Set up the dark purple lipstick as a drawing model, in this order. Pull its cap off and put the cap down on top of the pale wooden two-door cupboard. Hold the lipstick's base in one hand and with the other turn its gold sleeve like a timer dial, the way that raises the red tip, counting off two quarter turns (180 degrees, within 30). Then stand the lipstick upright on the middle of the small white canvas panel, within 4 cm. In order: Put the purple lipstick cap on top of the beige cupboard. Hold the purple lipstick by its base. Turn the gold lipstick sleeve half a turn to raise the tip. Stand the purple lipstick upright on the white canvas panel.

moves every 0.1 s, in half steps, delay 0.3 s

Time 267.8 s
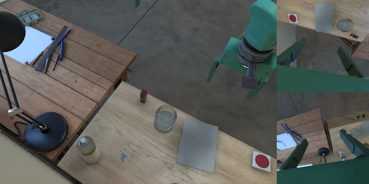C559 R487617405501600500585499448104e550589466 L564631327499600501415499552104e629603386

hold
B504499500
B514496500
B527492500
B540489500
B549486500
B556484500
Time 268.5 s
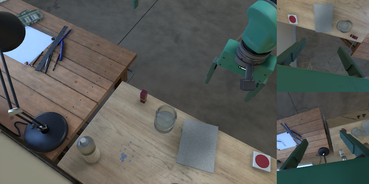C559 R483617402501600500585499448104e546589462 L560631324499600501415499552104e625604382

B559483500
B558484500
B554485500
B546487500
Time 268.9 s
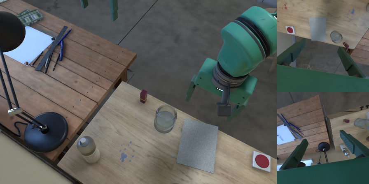C559 R465617385501600500585499448104e528589446 L542631307499600501415499552104e607604366

B535490500
B523494500
B510497500
hold
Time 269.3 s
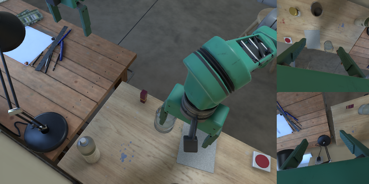C559 R449616370501600500585499448104e512589431 L526631292499600501415499552104e591603351

hold
hold
hold
hold
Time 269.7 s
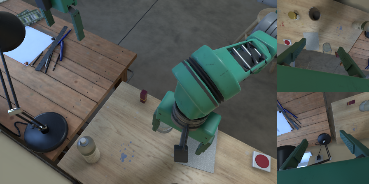C559 R447617369501600500585499448104e511589429 L525631291499600501415499552104e589603349

hold
R500508507502496504460 L498502506500504500460
R500516517505492506460 L497504515500508500460
R502532536509486511460 L493510530500516500460
R502546548513480517500 L490514542500524500500
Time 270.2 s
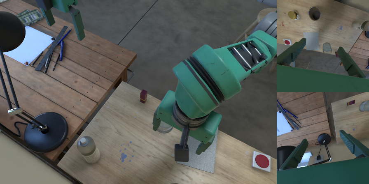C559 R447617369501600500585500448104e511589430 L524631291499600501415499552104e589604350

R501554557515474520500 L488518551500530500460
R498554558516472522460 L486520554500532500460
R496552556517472524460 L485520556500532500460
R496550554517472524462 L485520556500532500500
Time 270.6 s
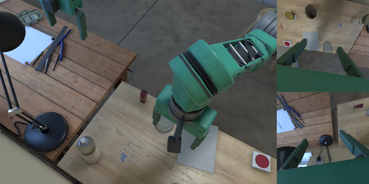C559 R447625377489599507591513460091e517596436 L523633298499600501424499565084e590606354

R497548549518472523500 L486520557500532500500
R496546544518472523500 L486520557500532500500
R495542541517470524500 L486520557500532500500
R498540538517470524500 L486522557500532500500
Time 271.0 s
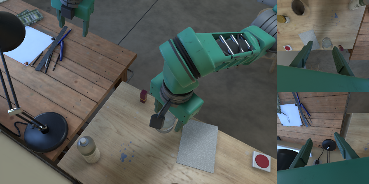C559 R446634387473595513593529478059e527603445 L520637308499600501438499578053e592609359

R499538536517472524500 L486520557500532500500
R498534530517472524500 L486520554500532500500
R499532529517472524500 L486518554500532500500
R503530524516472522500e533520553 L486522557503532500500e511494523
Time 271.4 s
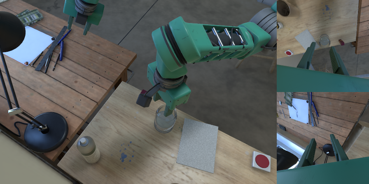C559 R446642395455588517589545501044e536606456 L517641319500600501457499590044e594612364

R505528521516472522500 L486522554502532501500
R506526516517470524500e526512556 L487526552500532500500
R508528516517470524500 L486528551500532500500e507510517
R511526513517472524500e518502557 L487530552500532500500e503500510
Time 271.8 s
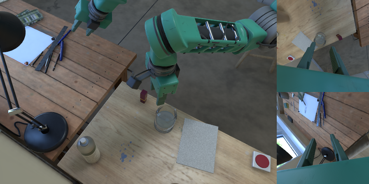C559 R446648400439577516579557524044e543608467 L514645330500600501478499598044e596612369

R514520505515472523500 L485530548502532501500
R518524503517472524500 L488540548500534500500
R520522502517470524500 L487540545499534502500
R523522499518470523500 L488542541500532500500
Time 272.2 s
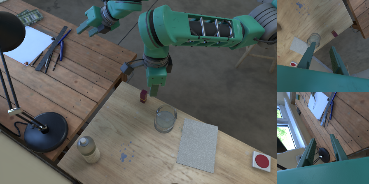C559 R448653403424564511561565545044e546608478 L511650340500600501500499600044e597613372

R526520494516470522500 L492546536502532501500
R529520491515472523500 L491548533502532501500
R534522490515472523500 L493554530500532500500
R538522488517472524500e453498538 L494556523500532500500e502502504
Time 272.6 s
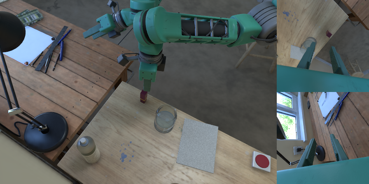C559 R452657403414550501540567563044e545604488 L509659349501600501523499597044e598615375

R539520486515472523500 L497556515500530500500
R538518485515474520500 L499550509500528503500
R530514489511480515500 L499538504500520503500
R520512492507488510500 L499526502500514500500
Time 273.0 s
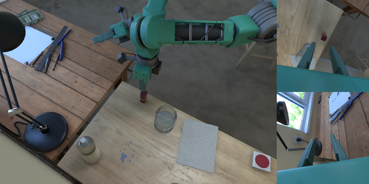C559 R459662400407536488515563576044e536603495 L507670354501600501544498590044e599616376

hold
hold
L500500500
hold
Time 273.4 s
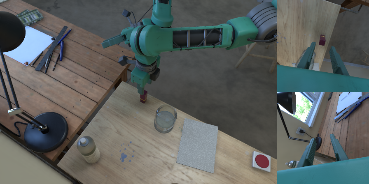C559 R465664398406528479500559581044e529603497 L507677355501600501555498583044e599616377

hold
R510498497504494505500 L501508498
R521498491506488509500 L501518498
R539498484511480515500 L500536497
R550496474515474520500 L497548498499502502500
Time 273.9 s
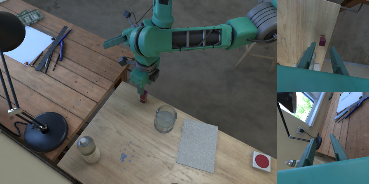C559 R465664398406528479500559581044e528603497 L507677355501600501555499583044e599616377

R561498470517470524500 L498554499
R568502467519470526500 L500552500
R573506464519470526500 L500538500
R577508457519470526500 L501524498500500500460
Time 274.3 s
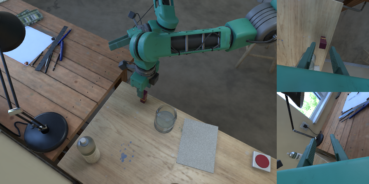C559 R473664395408519467481551584044e512603495 L507684355501600501556499583044e599617377

R583514453517470524500 L500512500502500501460
R585520453517470524500 L500506500502500501460
R589524448519468526500 L500500500500500500500
R588528442520470524500
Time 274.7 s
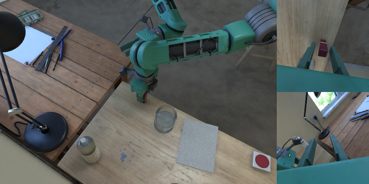C559 R488665388414509450456535583044e497607483 L507691355501600501556499583044e599617376

R589534434520470524500 L500498500500500500460
R584536430518470523500 L501500498
R568530440514476518500
R546522457511482513500
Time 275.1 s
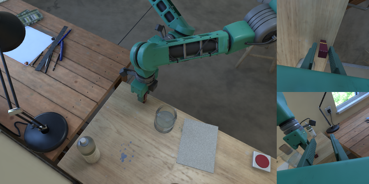C559 R505670377425502434435516574044e497614470 L507692355501600501556499583027e599617376

R523512475505490506500
hold
hold
hold
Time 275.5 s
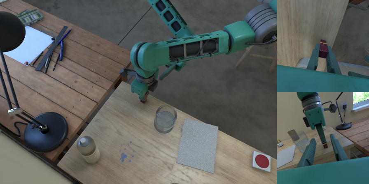C559 R518676367435500424424501565044e502617465 L507692355501600501556499583020e599617376

hold
L500490500
L498476499
R493500493 L491456489500502500500
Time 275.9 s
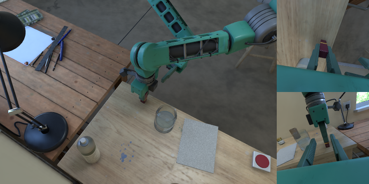C559 R518676366436500423423501564044e503617465 L507692355501600501556499583020e599617376

R483500483 L481444474500504500500
R467500464 L462438450500508500500
R454500445 L447442433500510500500
R439502427 L444452430500510500500
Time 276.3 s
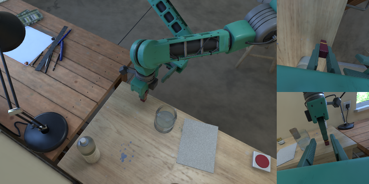C559 R517676365436500423423501564044e504617466 L506686353501600501557499582020e597616376

R431502418 L451462438498510499500
R434502423 L468476455
R443502435 L478486472
R461502455 L491494489
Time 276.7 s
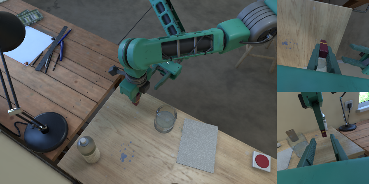C559 R507676353436499423423501564044e514619469 L496675341501600501562499579020e585609369

R477500471
R488500486 L500498500
R496502495 L500500500
hold
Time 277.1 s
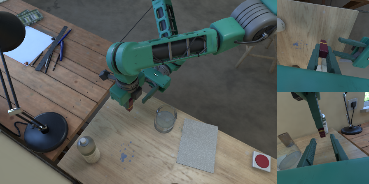C559 R497676341436499423423501564044e521621466 L493673336501600501563499577020e582607367

hold
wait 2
R496498495
R491498489
R483498476
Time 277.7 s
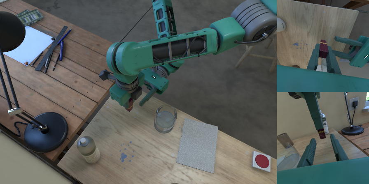C559 R496676340436500423423501564044e522621465 L493673336501600501563499577020e582607367

R476498465
R469498461
R470498463
R478498472
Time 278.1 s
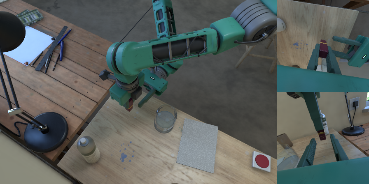C559 R494676337436500423423501564044e524622463 L493673336501600500563499577020e582607367

R486500482
R493502493
hold
hold
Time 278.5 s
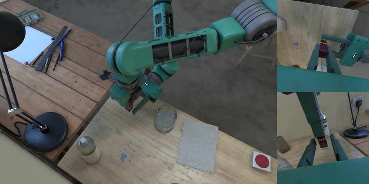C559 R489675330436499423423501564044e525623458 L493673336501600500563499577020e582607367

R500500500500500500460
R500500500500500500460
R500500500500500500460
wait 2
R500500500500500500462
hold
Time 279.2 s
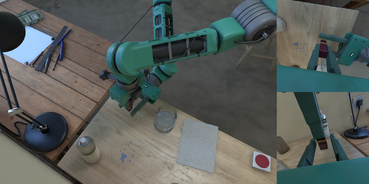C559 R488676330436500423423501564041e525623458 L493673336501600501563499577020e582607367

hold
hold
hold
hold
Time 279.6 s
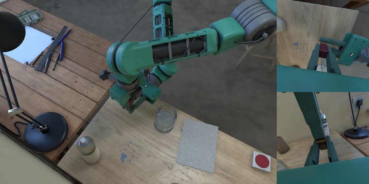C559 R488676330436500423423501564020e525623458 L493673336501600501563499577020e582607367

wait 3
L500494500
L500486500
L500472500
L500462500
L500460500
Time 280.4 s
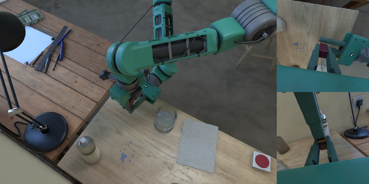C559 R488675330436499423423501564020e525623458 L493672336501600500563499577020e582607368

L500460500
L500468500
L500480500
L502492501
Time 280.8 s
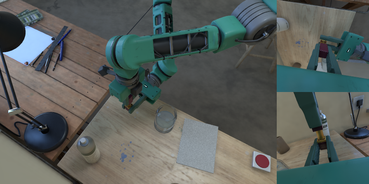C559 R488676330436500423423501564020e525623458 L493664336501600500563499577020e582606367

hold
L500498500
hold
hold
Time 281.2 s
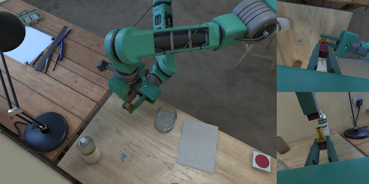C559 R488676330436500423423501564020e525623458 L493661336501600501563499577020e582606367

L504502491500506500500
L508504481500514500500
L517508466500524500500
L521510454500532500500
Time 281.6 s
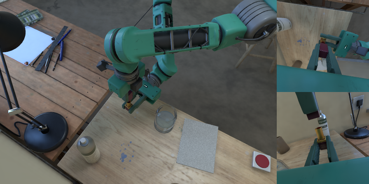C559 R488676330436500423423501564020e525623458 L493661336501600501564499577020e582605367

L525514444500538500500
L525516444500538500500
L527520445500540500500
L526524447500538500500
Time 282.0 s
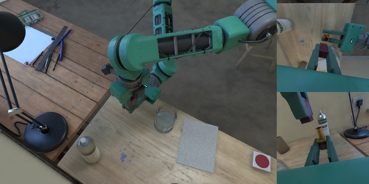C559 R488676330436500423423501564020e525623458 L496663329501600500576499565020e584606365

L524530449500538500500
L522536452500540500500
L520542455499540502500
L516546460499538502500
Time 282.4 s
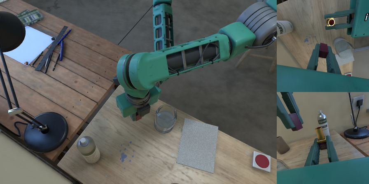C559 R488676330436500423423501564020e525623458 L501667318501600500591499542020e585606361

L516550464499538502500
L513554468500540500500
L513558475500540500500
L510558480499538502500
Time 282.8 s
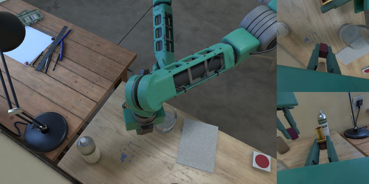C559 R488676330436500423423501564020e525623458 L505675309501600500599499516020e586606358

L508560486499538502500
L504560491500538500500
L502556494498534499500
L500546497499528502500
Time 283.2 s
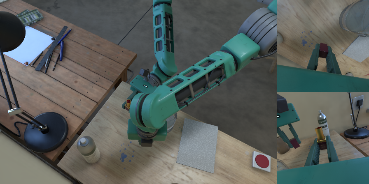C559 R488676330436500423423501564020e525623458 L508687305501600500599499489020e585606355

L500536500499522502500
L500522500500514500516
L500510500500508500500
hold
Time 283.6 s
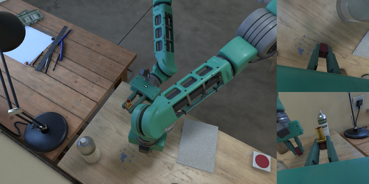C559 R488676330436500423423501564020e525623458 L508697304501600500594499467020e583604353

hold
hold
hold
hold
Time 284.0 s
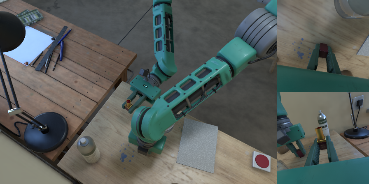C559 R488676330436500423423501564020e525623458 L508699304501600499592499462025e582604353

hold
L500490500
L500476500
L498452499
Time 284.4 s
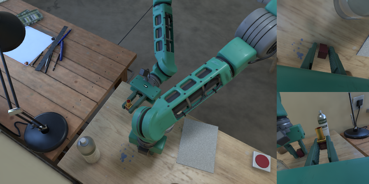C559 R488676330436500423423501564020e525623458 L508700304501600499592499462036e582604353

L498432499500504500500
L497410500500516500500
L497398505500528500500
L491392516500534500500
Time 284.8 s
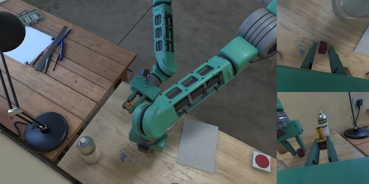C559 R488676330436500423423501564020e525623458 L508691304501600499592499461036e585605355

L486396534501536498500
L476414557501538498500
L467436577501538498500
L458464593501538498500
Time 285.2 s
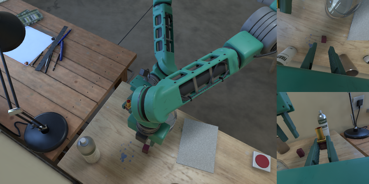C559 R488676330436500423423501564020e525623458 L507671307500600499582499443036e587605358

L453484599501536498500
L458498593501532498500
L467504577500524500500
L476506554500514500500
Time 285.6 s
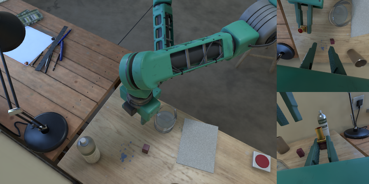C559 R488676330436500423423501564020e525623458 L499662324500600499565499424036e585604363

L484506533
L491502516
hold
hold
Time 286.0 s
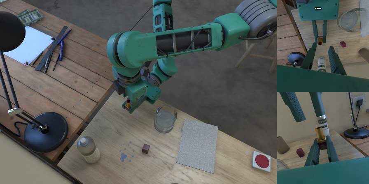C559 R488676330436500423423501564020e525623458 L494663336501600499555498417036e582604367

hold
hold
L500510500
L499520502
L499536502
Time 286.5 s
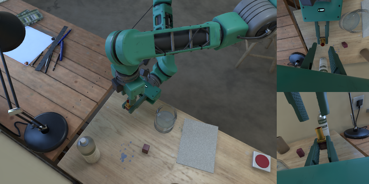C559 R488676330436500423423501564020e525623458 L493663336501600499556499417036e582604367

L497546500
L500542500
L500528500
L501514498
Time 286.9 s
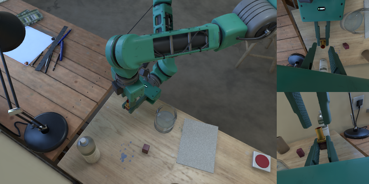C559 R488676330436500423423501564020e525623458 L493669337501600499556499417036e582604367

hold
hold
L500500500500502500464
hold
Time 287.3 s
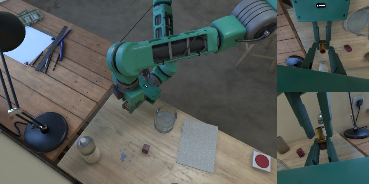C559 R488676330436500423423501564020e525623458 L493673336501600499556499417036e582605367

hold
hold
hold
hold
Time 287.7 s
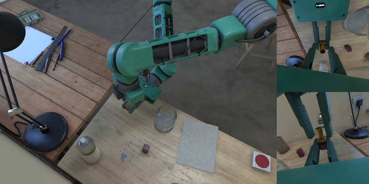C559 R488676330436500423423501564020e525623458 L493673336501600499555499416036e582605367

hold
hold
hold
hold
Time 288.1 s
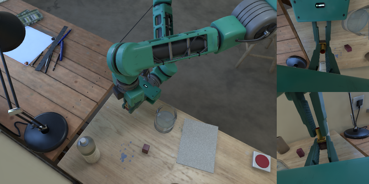C559 R488676330436500423423501564020e525623458 L493673336501600499555499416015e582605367

hold
hold
L500498500500478500500
L500498500500452500500
L500498500500422500500
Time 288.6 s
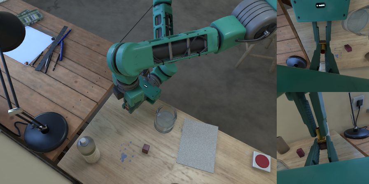C559 R488676330436500423423501564020e525623458 L493673336501600499555499416014e582605367

L500500500500402500500
L498500499500390500500
L498500499500386500500
L498498499500386500500
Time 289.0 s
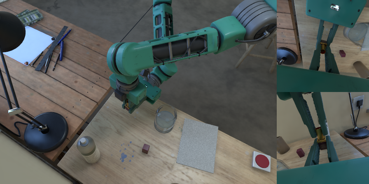C559 R488676330436500423423501564020e525623458 L493673336501600499587499451014e582606367

L500498500500386500500
L500498500500386500500
L500500500500386500500
L500500500500384500500
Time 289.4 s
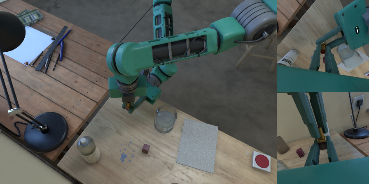C559 R488676330436500423423501564020e525623458 L493673336501600500596499527014e582607367

L500498500500386500500
L500498500500386500500
R500500500 L500498500500386500500
L500500500502386501500
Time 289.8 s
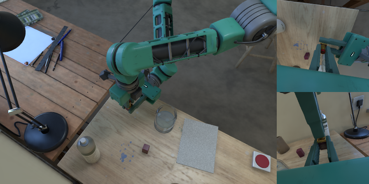C559 R488676330436500423423501564020e525623458 L493673336501600501550499587014e582607367

L500500500502388501500
L500498500500408500500
L500498500500432500500
R500500500500500500500 L500498500500462500500
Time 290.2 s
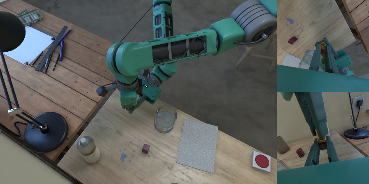C559 R488676330436500423423500564020e525623458 L493673336500600501474499597014e582608367

L500500500500484500500
hold
hold
R500500500500500500524
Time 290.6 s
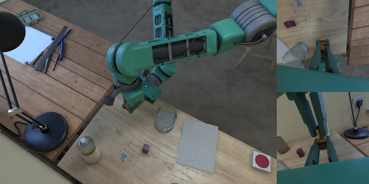C559 R488676330436500423423500564020e525623458 L493673336500600501445499583014e582608367

hold
hold
hold
hold
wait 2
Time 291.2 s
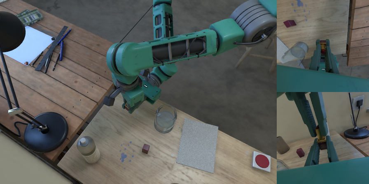C559 R488676330436500423423500564025e525623458 L493673336500600501445499583014e582608367

hold
L498500499
R507500507 L495498494
R514500518 L489498485
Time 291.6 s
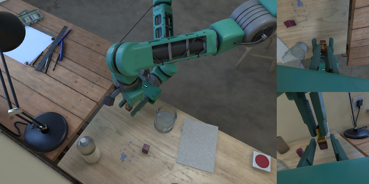C559 R488676330436500423423500564044e525623458 L493673336500600501445499583014e582608367

R530500537 L487498466
R543500550 L494500449
R549500559 L526500440
R547500558 L561500435
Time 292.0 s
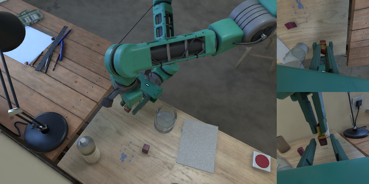C559 R491676333436500423423501564044e524622461 L491673333500600501445499583014e580606366

R539500545 L585502436
R525500527 L591504438500500500500
R511500513 L597504444
L601506455
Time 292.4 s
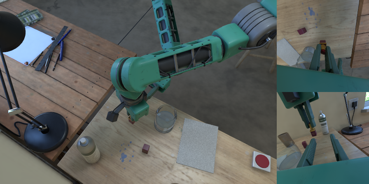C559 R500676344436500423423500564044e519620468 L501673320499600501445499583014e586609363

L608510466
R500500500 L609512475
L609514485
L611518493
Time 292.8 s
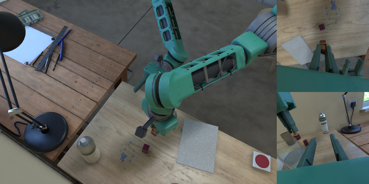C559 R502676346436500423423500564044e518620468 L521674311499600501445498583014e599615364

L612520499
L608526501
L586542500
L562558500
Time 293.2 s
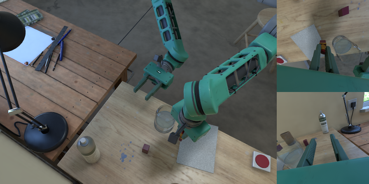C559 R502676346436500423423500564044e518620468 L543677309499600501445498583014e614620372

L532558501
L514548500
L502534501
L500522500
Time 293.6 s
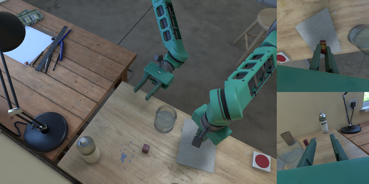C559 R502676346436500423423500564044e518620468 L556687309500600502445498583014e622622378

L498510499
L500506500
hold
hold
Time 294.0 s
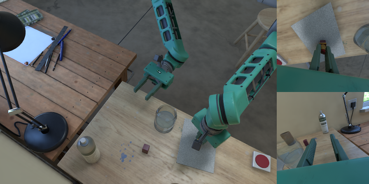C559 R502676346436500423423500564044e518620468 L557691309500600501445499583014e622622378

L502506501500500500526
hold
hold
hold
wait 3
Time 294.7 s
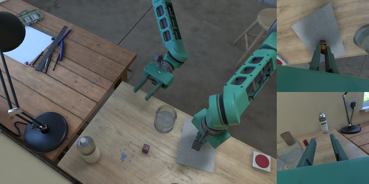C559 R502676346436500423423500564044e518620468 L557692309500600502445498583023e622623378

hold
L500494500
L500486500
L500466500
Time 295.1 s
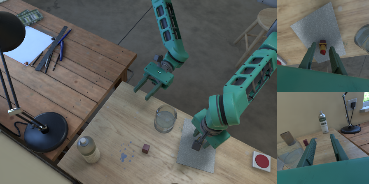C559 R502676346436500423423500564044e518620468 L557692309500600501445499583040e622623378

L500444500
L505420503
L515404510
L526404519
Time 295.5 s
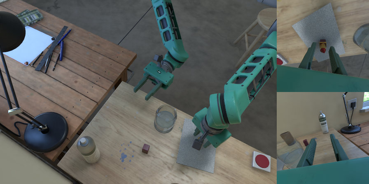C559 R502676346436500423423500564044e518620468 L557687309499600501445499583040e622622378

L533416523
L531440522
L523462516
L515480510
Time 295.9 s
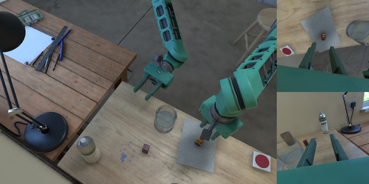C559 R502676346436500423423500564044e518620468 L560669312499600501445499583040e625621381

L507490505
hold
hold
hold
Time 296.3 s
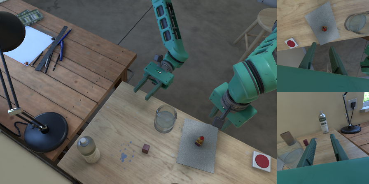C559 R502676346436500423423500564044e518620468 L564662315499600501445499583040e627620383

hold
hold
hold
hold
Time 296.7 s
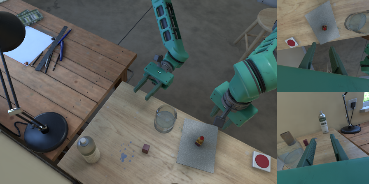C559 R502676346436500423423500564044e518620468 L564662315500600501445499583040e627620383

hold
hold
hold
hold
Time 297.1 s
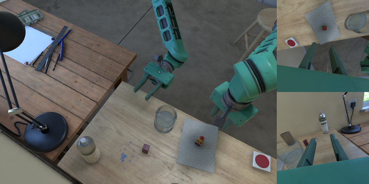C559 R502676346436500423423500564044e518620468 L564662315500600501445499583040e627620383

done
